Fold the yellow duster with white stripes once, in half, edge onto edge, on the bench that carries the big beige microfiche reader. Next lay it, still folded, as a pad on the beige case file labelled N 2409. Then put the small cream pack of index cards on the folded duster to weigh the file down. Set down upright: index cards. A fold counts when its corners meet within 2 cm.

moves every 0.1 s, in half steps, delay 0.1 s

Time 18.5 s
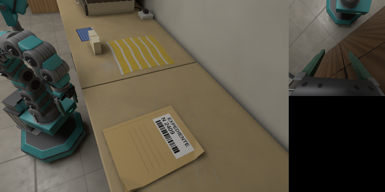C549 R417672376500600500535500594080e361602397

hold
R500496500
R500482500e500484500
R499466499e500466500
R499456499e500458500
R500450500e501458501
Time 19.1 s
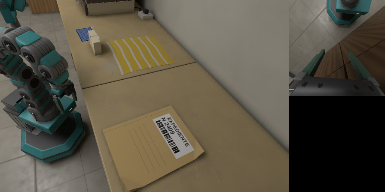C549 R417667376500600500535500594080e361598398

R500456500e501460501
R499460499e500462500
R499464499e500462500
R500462500e500462500
R500462500e500462500
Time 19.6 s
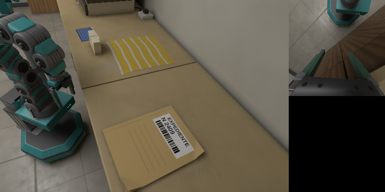C549 R417655376500600500535500594080e362587398

R499468499e499462499
R499480499e499470499
hold
hold
hold
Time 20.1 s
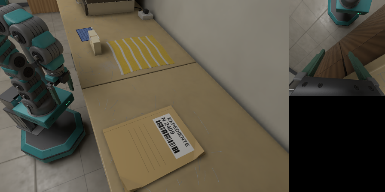C549 R417650376500600500535500594080e362579397

hold
hold
R500474500499500499460
R500448500497500494460
R503426497491500486460
R508410497486498478500
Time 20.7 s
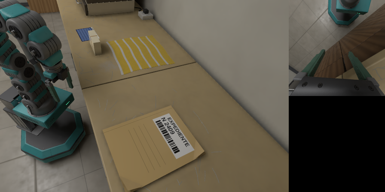C549 R417644376502600499535500594080e361578399

R521406507486494472460
R537412519488490472465
R557432536496482476500
R574456553501474482500
R584472560503468486500
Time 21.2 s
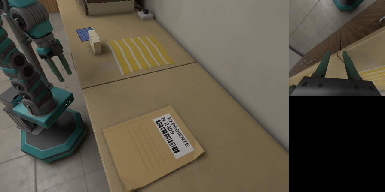C549 R426621380525596490527502596036e355573406

R585484564504468487500
R585488564506468489500
R584484566504468487500
R584486566503470489500
R583492570503472489500
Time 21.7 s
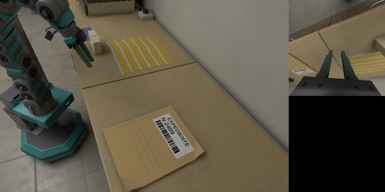C549 R449615397537593503498498600028e370573406

R580490573503474486500
R574492576503476486500
R571496579504478484500
R569496581503482483500
R563496584503486483500
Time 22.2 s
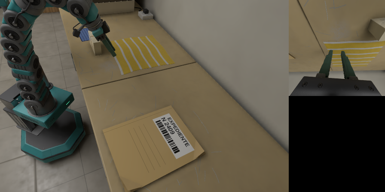C549 R471614418544589514474497597028e385576411

R562498589504488482500
R556502591504488484500
R550504591504492484500
R548508594504494484500
R543508593506496486500
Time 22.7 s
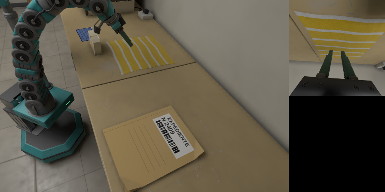C549 R488615442553582521464500593028e394579422

R541510596506498486500
R538508596506500486500
R536510597506500489500
R538512596506500489500
R538512596506500489500
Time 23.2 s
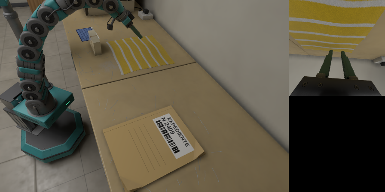C549 R499618469561575525462500593028e400583436

R538508596507500487500
R540512590506500486500
R545516580507500484500
R547516563508500483500
R543516545508498483500
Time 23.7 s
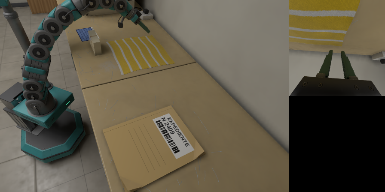C549 R511623494569567528463500593028e409591452

R537514531507498484500
R531512519507500484500
R517504508
R504498501
hold
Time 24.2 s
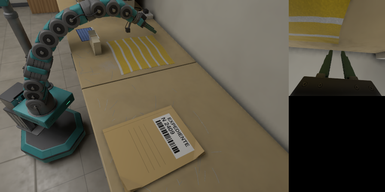C549 R521627502576557531462500593028e412595456

hold
hold
hold
R496496499
hold
hold
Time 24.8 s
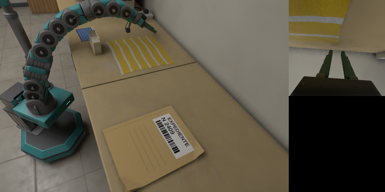C549 R521626502576557531462500593028e412595456

hold
R499498496
R497502492499502501500
R498504490499504501500
R498504490499504501500
R497506489500504503500
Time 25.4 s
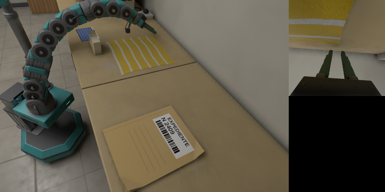C549 R521628501576558530464500593028e412595456

R497506489500504503500
R498506490499502504500
R498506490497502503500
R497506489499504501500
R497504492500504503500
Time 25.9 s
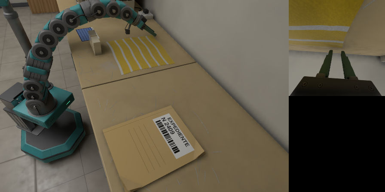C549 R521630498575560527467500594028e412596456

R499504496
R499504499
R497502500
R497502500
R497504500
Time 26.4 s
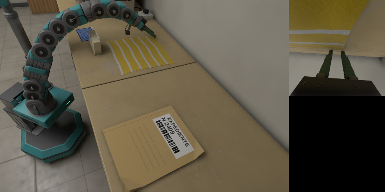C549 R521631497575561526468500595028e412596456

R496504499
R496502499
R499504499
R500506500
R499498499
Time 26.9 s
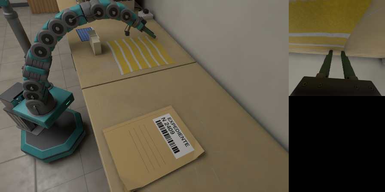C549 R521632497575561526468500595028e412596456

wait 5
R500500500
R500500500500500500490
R499502499500500500490
R499502499500500500490
hold
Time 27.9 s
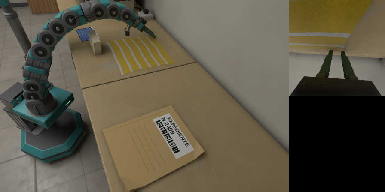C549 R521632497575561526468500595028e412596456

hold
R499500501501500501491
R499500501501500501491
R499500501500500500495
hold
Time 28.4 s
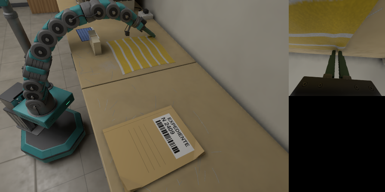C549 R521632497575561525468500595009e412596456

hold
hold
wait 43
R490482496500498503500
R479464490499496504500
R469448486497496506500
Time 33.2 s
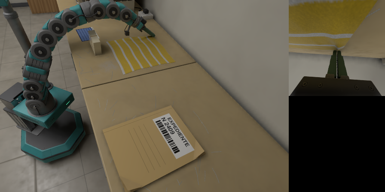C549 R520631497575561526468500595002e411596456

R463440483497496506500
R457436478499496504500
R450432476500494506500
R442438474497494509500
R436446471496494510500
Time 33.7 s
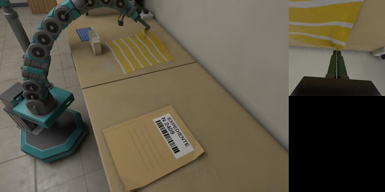C549 R511618493571565527464500593002e406588450

R429456467494494511500
R425470463493492516500
R420484461493492518500
R419496463492492520500
R422510463489492520500
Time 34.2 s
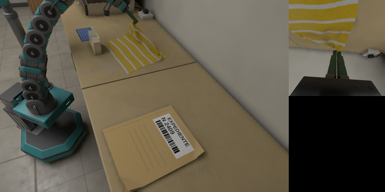C549 R492606484562573528458500591002e397581443

R429526464488494524500
R436538468489494526500
R445546474488494524500
R455540478489496520500
R469528483492498517500
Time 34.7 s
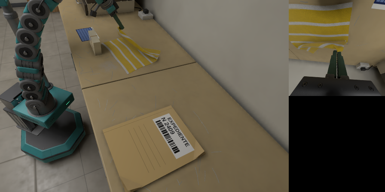C549 R472614474543587524452500587002e390578438

R482512490
hold
hold
hold
R499500499
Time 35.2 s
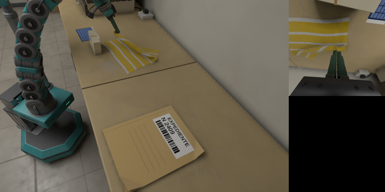C549 R468618472537591521451500587002e390578438

hold
R491504497499498501500
R477518495494492506500
R465530493493488510500
R460536492492488511500
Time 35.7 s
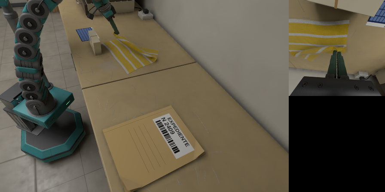C549 R466620471534592520448501586002e389578438

R460536492493488513500
R462532493493490513500
R465526490492494511500
R469522492492496511500
R476514493494498509500
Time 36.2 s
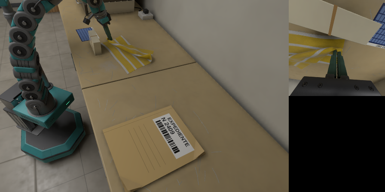C549 R455630470522596516440501580002e385578439

R487506496
hold
hold
hold
hold
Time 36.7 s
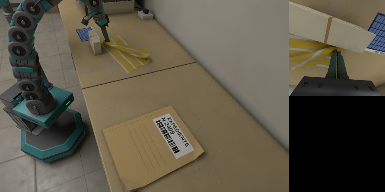C549 R452632469519597514440500580002e384578439

R499498499500500500520
hold
hold
hold
hold
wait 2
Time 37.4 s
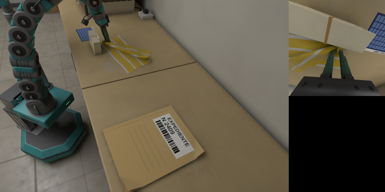C549 R452632469519597514440500580021e384578439

hold
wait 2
R500476500503500494500
R504454499506502489504
R516446496506506486500
R531450491507512484500
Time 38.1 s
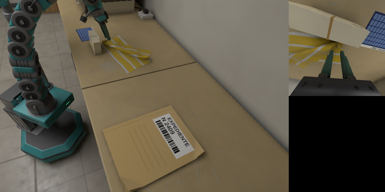C549 R453626469524596516441502581022e383577438

R554460485510520484500
R572470478508528486500
R582478477508530486500
R582478477510530484500
R578482475508532483500
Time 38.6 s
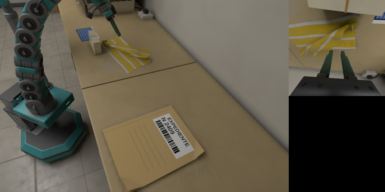C549 R471616464540590515461502592026e390577437

R575488475505532483500
R572498478504532484500
R569504478503532486500
R565512480501534487500
R563518478501534487500
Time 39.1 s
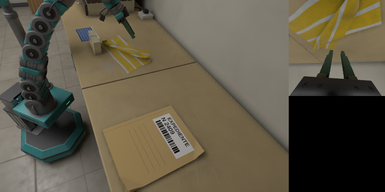C549 R491615458554584504490501600026e400582440

R563524481501534487500
R563526481500532489500
R561530481500522489500
R555530484500512489500
R545524485500504492500
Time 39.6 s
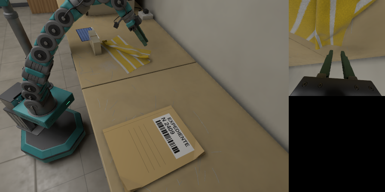C549 R509622453561578489517500599026e411589445

R535522490499500493500
R517514494
hold
R497498500
hold
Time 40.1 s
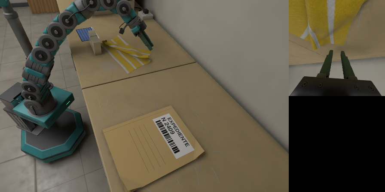C549 R515626452564576488518500598026e414592445

R499500499500502500500
R497508500501506501500
R499516501500512503500
R500520503500514503500
R500522503500514503500
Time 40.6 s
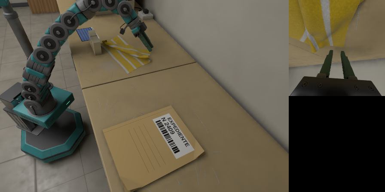C549 R515628452562577485523500597026e416594447

R497518500
R496514499501504501500
R496506499
hold
R499502499500498500490
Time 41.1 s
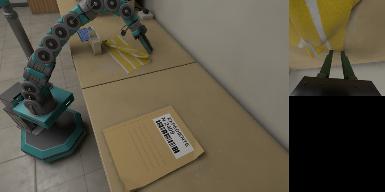C549 R515633452560578481530500596026e417596449

R499502499500498500490
R499502499500500500490
hold
R499502501501500501492
R499502501501500501492
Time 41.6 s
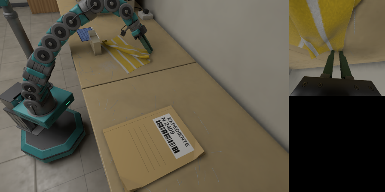C549 R515633452560577481529500596012e417595449

hold
R499502499500500500495
hold
hold
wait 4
R494484494499502499500
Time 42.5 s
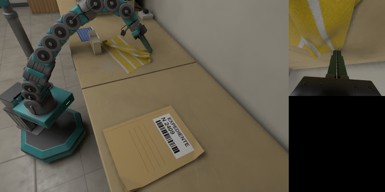C549 R515633452560578482530500596002e417595449

R487462487497506494500
R481444482497512492500
R476438476496516490500
R473432471496518487500
R469424466494522486500
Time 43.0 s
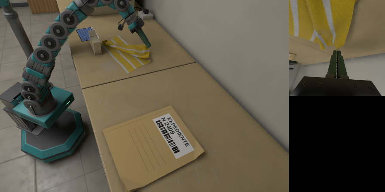C549 R512623449563574475537500593002e414593450

R469432461494524489500
R467442459493526490500e497502514
R466454455493528490500e495498520
R463462455494528492500e493498518
R464480451497528494500e494498511
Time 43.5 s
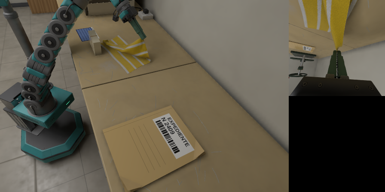C549 R502604437562564455559499581002e410591452

R466498449499528499500e499500507
R470520451503526503500
R473540456507524507500
R476550459511522511500
R480554463513518513500
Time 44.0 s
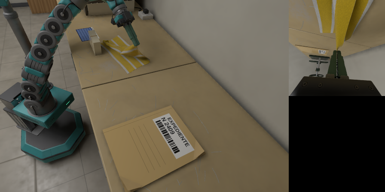C549 R495609424549566443576498565002e407589452

R483546472511514511500
R487530482509510508500
R493514490
hold
hold
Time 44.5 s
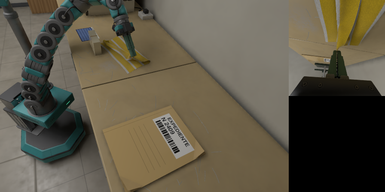C549 R492619419539574444582500557002e410590448

hold
R497514483506500503500
R493528468513500507500
R488534461516500510500
R487534462516500510500
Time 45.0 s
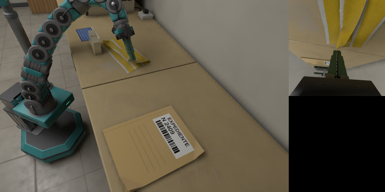C549 R491623414536578449582500557002e410589445

R490530468516500510500
R490524473513500510500
R490520479509500508500
R490514482507502507500
hold
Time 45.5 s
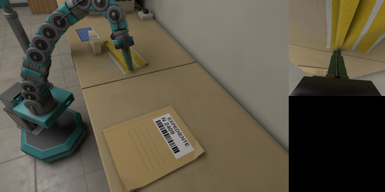C549 R489631406529586459582500557002e411587435

R497500497
hold
R499500499
hold
R499500499501500499524
hold
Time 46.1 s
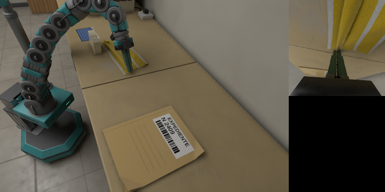C549 R489631406528587459582500557002e412588433

hold
hold
hold
hold
hold
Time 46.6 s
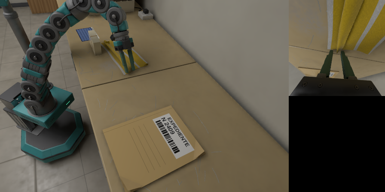C549 R489631406528587460582500557026e411587433

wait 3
R497498506500500500510
R496500510
R489502509501500501500
R482500502504500501500
R477500492506500503500
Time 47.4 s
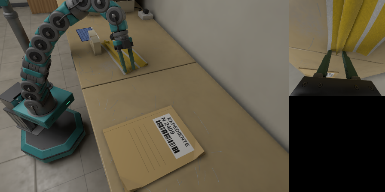C549 R487632407527588460582500557036e411587434

R474500486506500503500
R477500483504500504500
R477498483504500504500
R477498483504500504500
R479496485504500504500
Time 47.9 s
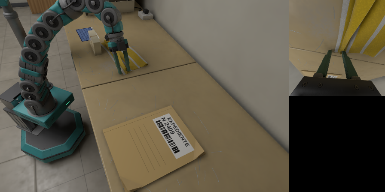C549 R482632404525590464582500557036e406585430

R487498490
hold
hold
hold
hold
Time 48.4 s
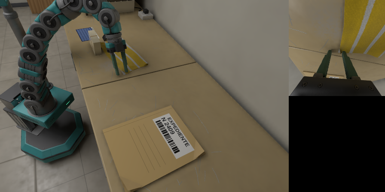C549 R479632402523591466582501557036e405584428

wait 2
R494498492503500500500
R490500485
R491502486504500501500
R494504494503500503500
R497504497
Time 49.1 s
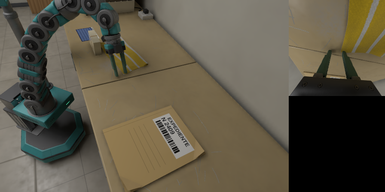C549 R478633400523592468582500557036e404583426

R499498499
R499484499500500497500
R500466497500500492496
R500450497498500484500
R501440499498500482500
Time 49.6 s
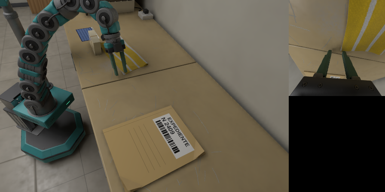C549 R478631400523592468582499557036e404583426

R501434499497500480500
R503436497496500482500
R501448499497500486500
R501466499498500490500
R500482500499500493500
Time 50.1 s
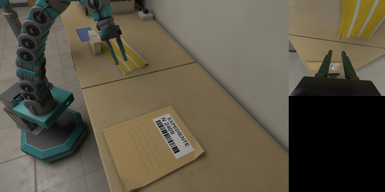C549 R479614400538586466581487557032e398579426

hold
hold
hold
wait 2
R499500499501498501500
R500504500500492503500
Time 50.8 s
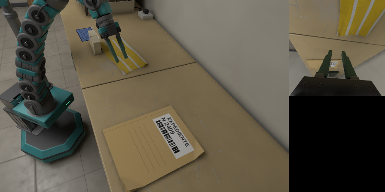C549 R480611400541584465580484557032e397579427

R504508501499484504500
R506512506500476506500
R507518507500468508500
R509522508500460508500
R511524514500454508500
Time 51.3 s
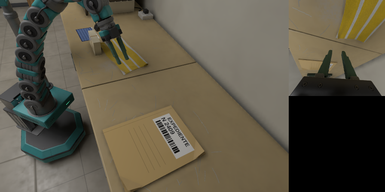C549 R481615401543586473569488571032e397579423

R511524517500450506500
R512522520500446503500e498502476
R510516521501444501500
R513514521500438497500
R512508523503440491500e494502463
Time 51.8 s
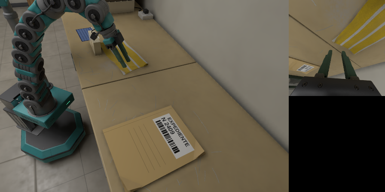C549 R485621406546589494529492595032e396580416

R510502524503444489500e493502468
R507498518501448484500e491504466
R507492518501452482500e490504468
R507486513500456480500e490504470
R506484511500462480500e490504473
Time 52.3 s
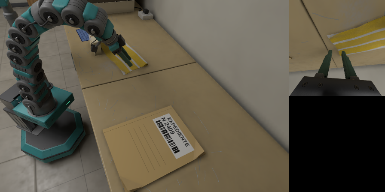C549 R489622412552583521476491597032e394581406

R504484510500470480500e490504476
R503484506500476483500e491504480
R503486503500480486500e494502486
R501488501500486489500
R500492500500492492500
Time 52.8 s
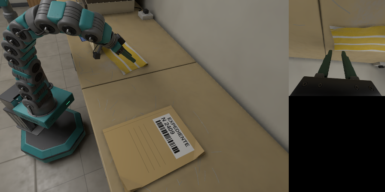C549 R491619415557574536449498586032e392581401

hold
R497498500500500500500
hold
hold
R504514504504500496500
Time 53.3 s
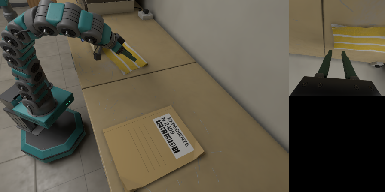C549 R491618415558572537446500584032e392581400

R513530510506500491500
R517538514507500487500
R517538514508500486500
R514540514508502489500
R513534513506502491500
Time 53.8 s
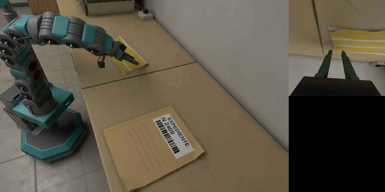C549 R495626418564565542446500584032e390585398

R509524506503500494500
R501518501500500497500
R499508499
hold
hold
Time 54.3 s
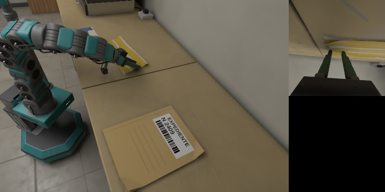C549 R497632420568560543446500584032e389587396

R499502499500500500490
R499502499500500500490
R499502499500500503490
hold
R499502499500500500490
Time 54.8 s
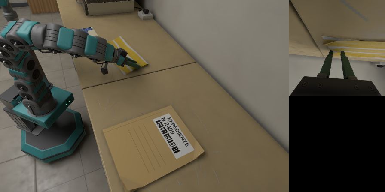C549 R497632420567560543446500584022e389587396

R499502499500500500490
R499502499499500501490
R499502499499500501490
R499502499500498500490
R499502499501498501494
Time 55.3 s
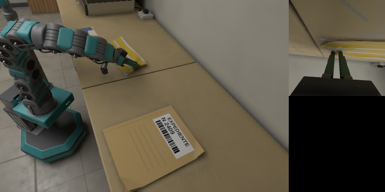C549 R497632420568560543446500584011e389587396

R499502499500500503495
hold
hold
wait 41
R504494490499504501500
R511484480499510504500
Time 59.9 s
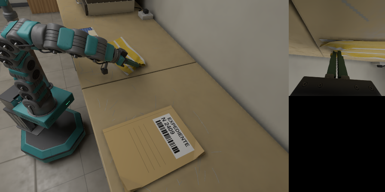C549 R497632420567560543446500584004e389587396

R520476472497514506500
R524474470496512507500
R522478471496508504500
R517488480497504503500
R508492489
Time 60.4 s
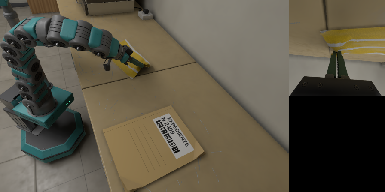C549 R503627413567565535454500589003e395586399

hold
hold
hold
R499498499
R501496496500502500500
R514494483499504501500
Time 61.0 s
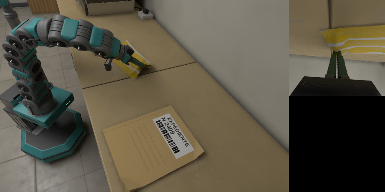C549 R504627412568565534455500589003e397586399

R529494467500504503500
R543492456501506501500
R552488447500508500500
R550486443499510499500
R550488440500510497500
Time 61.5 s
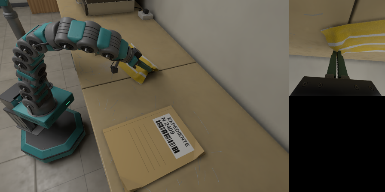C549 R513625403567567530459500591003e408589395

R549484439501508496500
R549486439500508494500
R546484436498510490500
R539486435500510486500
R531490443501508487500
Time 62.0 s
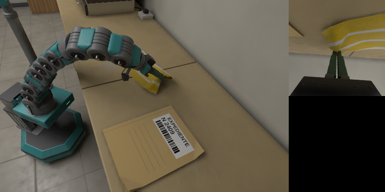C549 R527621386571566524467501594004e424599386

R518492459501508490500
R510494479
hold
R500498500500500497500
hold
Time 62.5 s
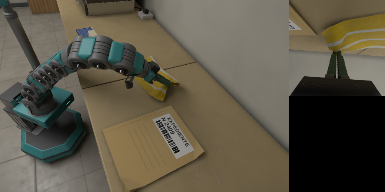C549 R532620377576561521472502596004e427604381

hold
hold
R497484492501504499500
R497470483501508496500
R500470472501512496500
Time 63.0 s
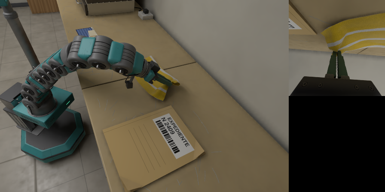C549 R532620377577560521472503596004e426603381

R501478462501514496500
R504488453500514494500
R504490453500512494500
R501494459499510496500
R501496467499510496500
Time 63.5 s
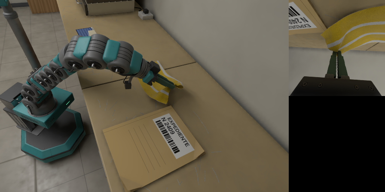C549 R533614366582557511484503599003e428605379

R497492483
hold
hold
hold
hold
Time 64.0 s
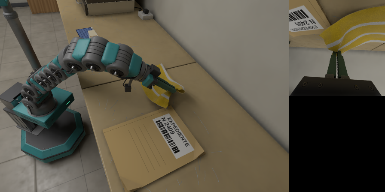C549 R533614362583555508489503599003e427605378

hold
hold
hold
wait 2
R493500476501506501500
R485500452503512500500
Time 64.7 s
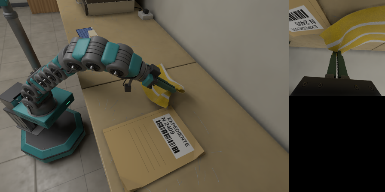C549 R533614362583555508489504599003e427605378

R481502434503516500500
R475498428503520500500
R477500424501520501500
R475498425500520500500
R475502425500520500500
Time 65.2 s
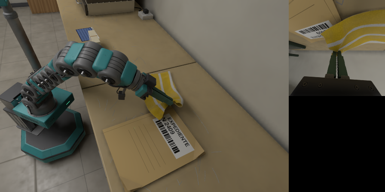C549 R529614344583556496504501600003e425606373

R472500428500518500500
R471498427500520500500
R468500430500520500500
R464500434500518500500
R458500434500518500500
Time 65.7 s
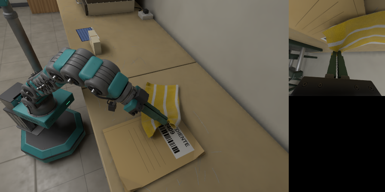C549 R521614324581556481522501598003e423607367

R454500438501518501500
R449498444501516501500
R449500447500514503500
R451506452500514503500
R466514458501512501500
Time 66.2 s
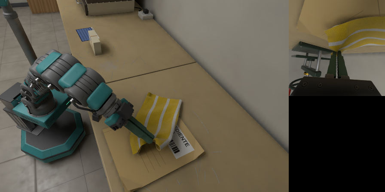C549 R510615309577557471536500593003e415604363

R480510466500508500500
R503508475
R521512481499502499500
R528518483
R522520483e521528481
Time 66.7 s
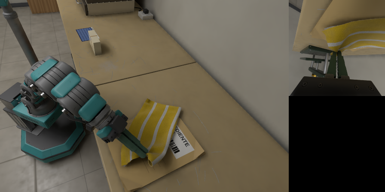C549 R507619298574558465543500590003e416607360

R514524486e507514487
R506530486e503510491
R506526489
R504522487
R501514493
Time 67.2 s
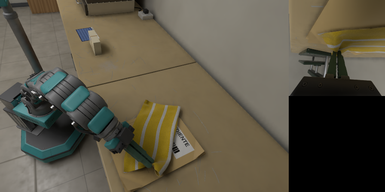C549 R511626294574557465543500590003e419612356

hold
R499498501
hold
hold
hold
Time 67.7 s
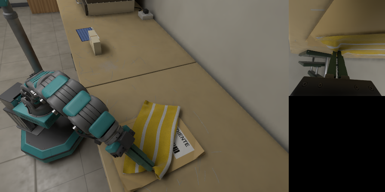C549 R511628293574557465543500590003e419612356

hold
R499498501
hold
hold
R499496501
hold
R499498501500500500527
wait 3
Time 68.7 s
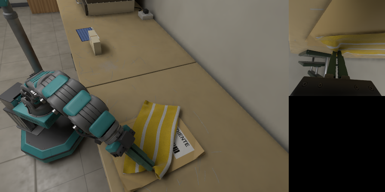C549 R511628293574557465543500590009e419612356

hold
hold
R493488504
R485468507499500499500
R479454516
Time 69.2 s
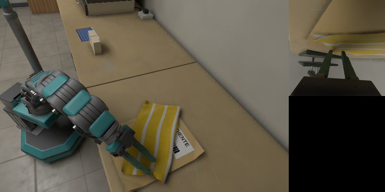C549 R511627293574557465543500590030e418612356

R478450529499498499500
R481456548499496501500
R485468572501494504500
R492484591504492510500
R494492600504490513500
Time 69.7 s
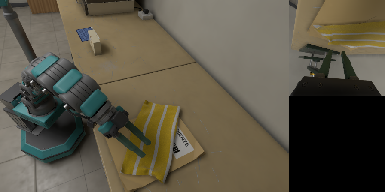C549 R506616304575557466540501591030e411601364

R497498600504490513500
R497500600507490513500
R498500602507488513500
R497500600507488513500
R495496599504490513500
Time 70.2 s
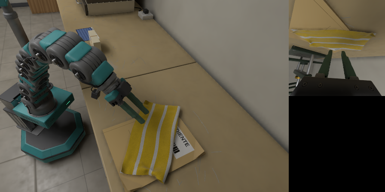C549 R505616332571566476532501595030e407592379

R497498595504490513500
R498500576506492511500
R499500552504494507500
R499502533
R497500514503498503500
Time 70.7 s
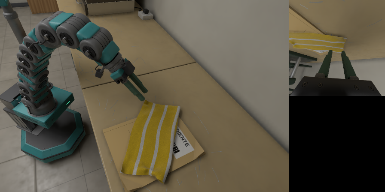C549 R505616355566573483524501597030e408588389

hold
hold
hold
hold
hold
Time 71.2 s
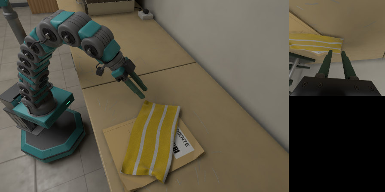C549 R505616357565574484523500597030e408588390

R497498497
hold
hold
hold
R501502501499492499500
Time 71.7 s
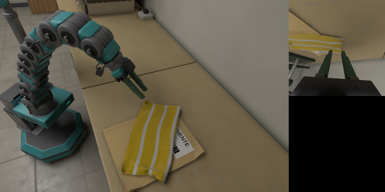C549 R505616356565574484523500597030e408588390

R503508506499484499500
R504516507500478500500
R506520508501472501500
R507522510501468499500
R509520511501466499500
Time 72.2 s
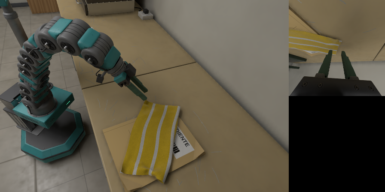C549 R507620358567574497504500600030e408590385

R506516511500468500500
R507520510499468499500
R504522510500472500500
R506526508500478503500
R504530504500488506500
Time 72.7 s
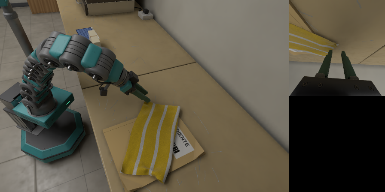C549 R509627361565574516475501597030e413597376

R501528504499496507500
R497516509499498507500
R494504514497500506500
R492500517499500504500
R492500517499500504500
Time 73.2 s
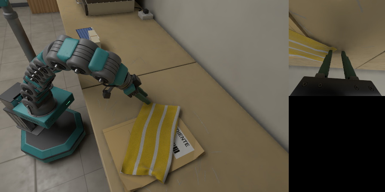C549 R509632364560578518471500596030e417599376

R494502509499500504500
R497504503
R497504500
hold
hold
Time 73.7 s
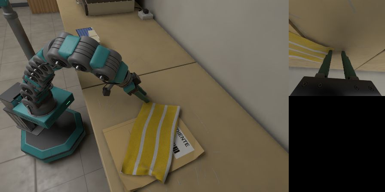C549 R508633366558580517471500596031e416598378

R496478499500500497500
R492454500499500493500
R482440510497496489500
R468438524497488489540
R451446547501480490540
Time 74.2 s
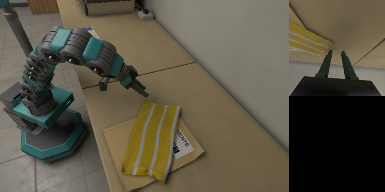C549 R506623367562576517469504595030e413596379

R440462570506474494540
R431472578506470497540
R430474580506468497538
R429476581508466497500
R429478581507466499500
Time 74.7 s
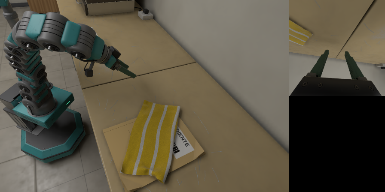C549 R488614387560571536446503584059e396586383

R427482583507466499500
R427484583507466499500
R427486583507466499500
R426490584508466497500
R426492581508466497500
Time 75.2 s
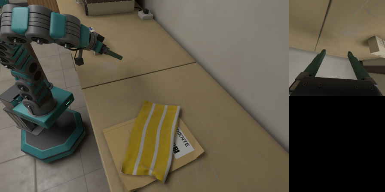C549 R471610408549567555425501566075e381582385

R426494581507464499500
R430494577507466499500
R436496571507470499500
R447496554507476499500
R465496536504484499500
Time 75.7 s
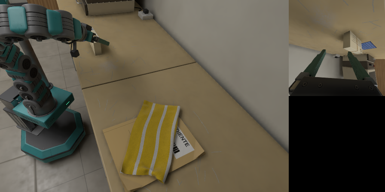C549 R450608432531561573408501539075e371582386

R485500516503492500500
hold
R499500499
hold
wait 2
R500500500
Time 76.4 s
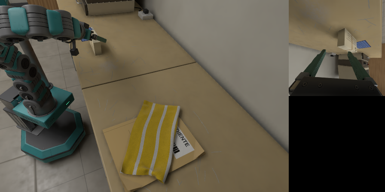C549 R447608435527560575406500534075e370582386

hold
hold
hold
R492508514500492500500
R485516530500484500500
R481522540500478500500
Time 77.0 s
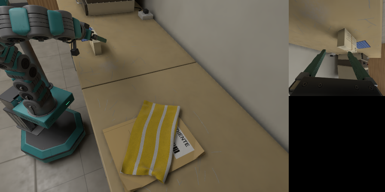C549 R446609436525560576405500531075e371583386

R481524543500476500500
R482526538500478500500
R486524531500480500500
R489524526500482500500
R492526523500484500500
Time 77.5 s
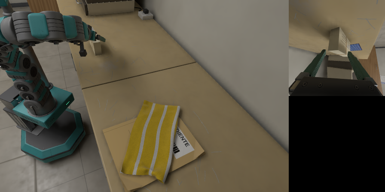C549 R442616447509560580401500511075e376585388

R490526521500484500500
R490526521500484500500
R492524520500486500500
R492520517500488500500
R493510510
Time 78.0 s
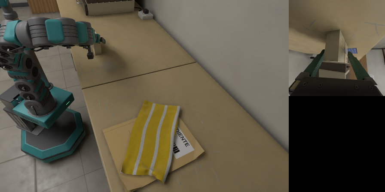C549 R440624453497560580400500497075e383587389

R496500501500498500500
hold
R499498499500500500493
hold
hold
hold
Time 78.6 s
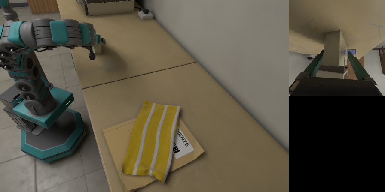C549 R440625455495560580400500493075e384587390

hold
R499498499500500500493
hold
R497498500500500500493
hold
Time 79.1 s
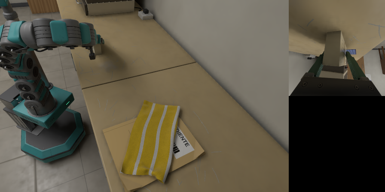C549 R440625455494560580400500493061e384587390

R499500499500500500493
hold
R499498499500500500493
hold
R496498499501500499493
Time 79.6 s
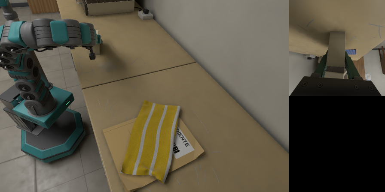C549 R440625455494560580400499493040e384587390

hold
R497498500500500500493
hold
R499498499
hold
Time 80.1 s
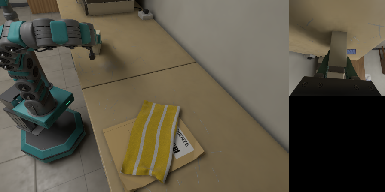C549 R440625455495560580400500493034e384588390

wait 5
R496498499
hold
hold
hold
R503482494500508500500
R506466489500514500500
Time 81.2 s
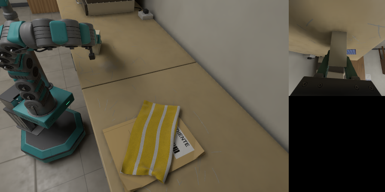C549 R439625455495560580400500493034e384588390

R507460484499518499500
R511460480500522500500
R515464470501524499500
R524474459501526499500
R532482442500530500500
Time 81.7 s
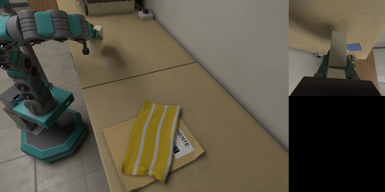C549 R443616450509560579401500512034e377584390

R539488432500534500500
R542492426501536499500
R540492425501536499500
R537492425499536499500
R539492426499536499500
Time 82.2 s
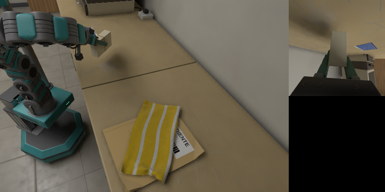C549 R452613433531560574408500539034e371584385

R539492426500534500500
R539494426500536500500
R539494426499536499500
R537494425499536499500
R537496422500536500500
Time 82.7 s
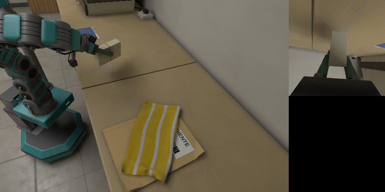C549 R465611411555560558428500569034e369583384

R540496422500536500500
R539496423499536499500
R536496423499536499500
R535496422499536499500
R535498422500536500500
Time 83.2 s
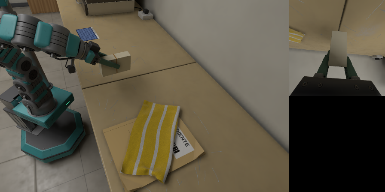C549 R476610389571560536455500589034e371582384

R536500423499536499500
R537500422499536499500
R535500422499536499500
R535500422499536499500
R533498423500536497500
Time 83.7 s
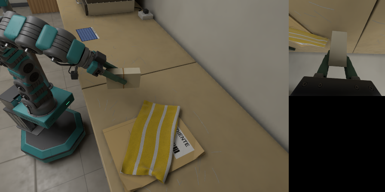C549 R486611368579561511486500599034e378582386

R532500425499536499500
R530504423499536499500
R533504423499534499500
R530500423499534499500
R530500423499536499500
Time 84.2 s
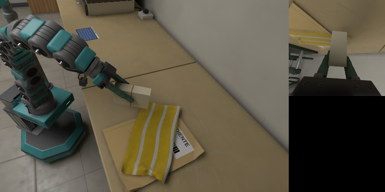C549 R496611346578561485519500598034e390584386

R532504422499536499500
R533504426497532497500
R533512440499524499500
R532514453500516497500
R531522466499508499500
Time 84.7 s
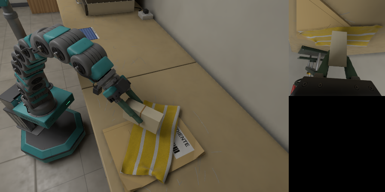C549 R505613326570561462548500588034e407591383

R528520474499504499500
R527520481
R524522484
R511508491
R501498499
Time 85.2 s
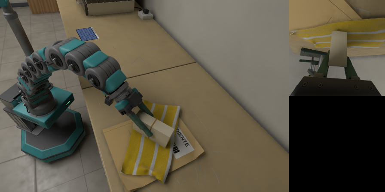C549 R514620319568561459551500586034e416598377

R499496501499500499500
hold
R497496500
R497500500
R497504500
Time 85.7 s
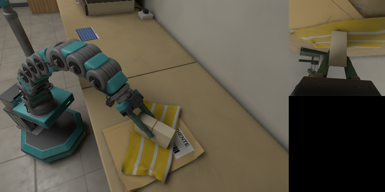C549 R514620319568560459551500586034e416599377

R497504500
R497504500
R499506501
R499508501
R497506500
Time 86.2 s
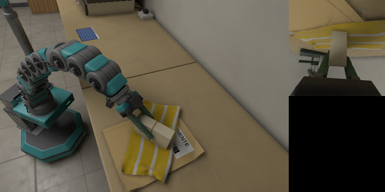C549 R514622319569560459551500586034e416598378

R497504500500500500528
R497502500
hold
hold
hold
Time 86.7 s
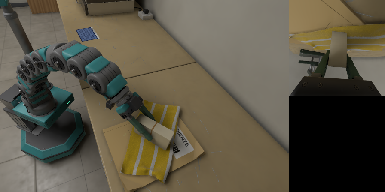C549 R514623319569560459551500586047e415598378

hold
hold
R496496501
R492492503
R490492504
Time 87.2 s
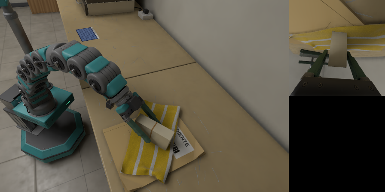C549 R514623319569560459551500586062e415598378

R490492504
R492492506
R490492504
R490492504
R490492504
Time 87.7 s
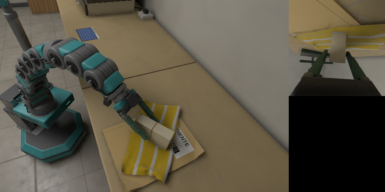C549 R512621320569560459551500586062e413596380

R490492504
R490492504
R490490504
R490490504
R490490504
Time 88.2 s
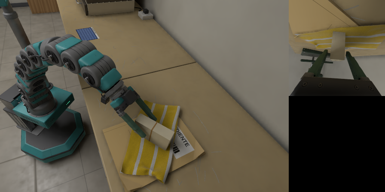C549 R509619322569560459551500586062e411594381

R492490506
R492490506
R490492504
R490492504
R490492504
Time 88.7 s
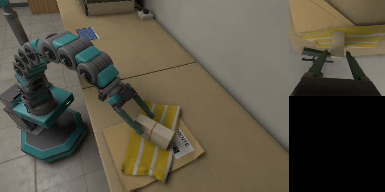C549 R507617323569560459551500586062e409593382

R490492504
R490492504
R490492504
R490490504
R490490504
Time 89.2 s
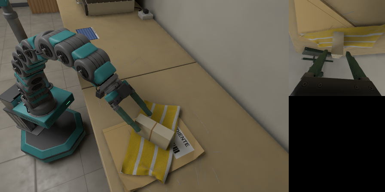C549 R505616324569560459551500586062e407591384

R490492504
R490492504
R490490504
R490490504
R490490504
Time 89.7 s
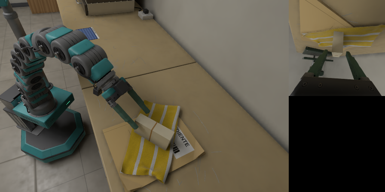C549 R503614326569560459551500586062e405590385

R492490506
R492492506
R490492504
R490490504
R490492504
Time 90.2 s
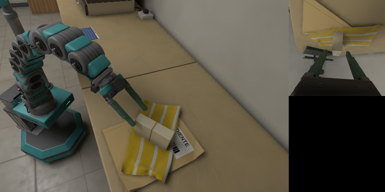C549 R501612327569560459551500586062e403588386

R490492504
R490492504
R490492504
R492492503
R492492503
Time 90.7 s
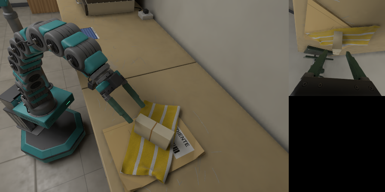C549 R499610328569560459551500586062e401587388

R490494504
R490492504
R490492504
R490492504
R490492504
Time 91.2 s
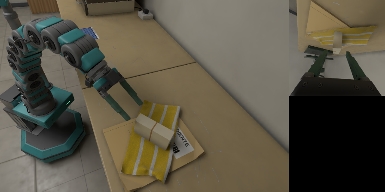C549 R496608330569560459551500586062e399586389

R490492504
R490490504
R492490506
R490490504
R490492504
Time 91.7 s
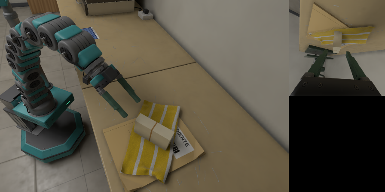C549 R495606331569560459551500586062e397585390

hold
hold
hold
R485484507
R472468514
R462456522
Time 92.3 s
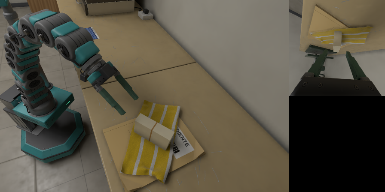C549 R492603332569560459551500586062e396584391

R459456524
R466462520
R476474513
R487488504
hold
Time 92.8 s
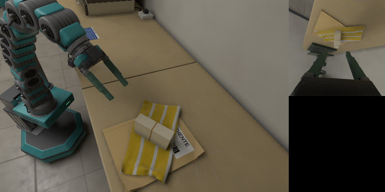C549 R484595337569560459551500586062e389579395

hold
R497496500
hold
hold
hold
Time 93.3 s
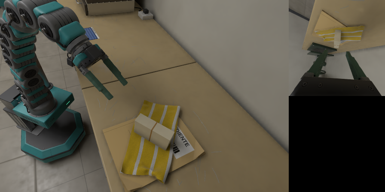C549 R483594337569560459551500586062e389579395

hold
hold
hold
hold
hold
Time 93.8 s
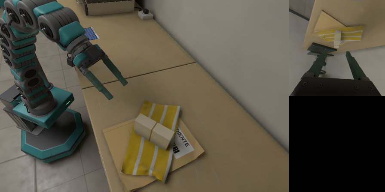C549 R483594337569560459551500586062e389579395

hold
hold
hold
hold
hold
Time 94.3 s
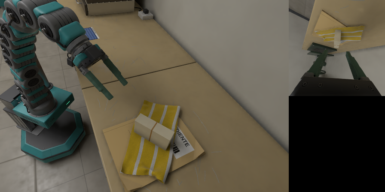C549 R483594337569560459551500586062e389579395

done
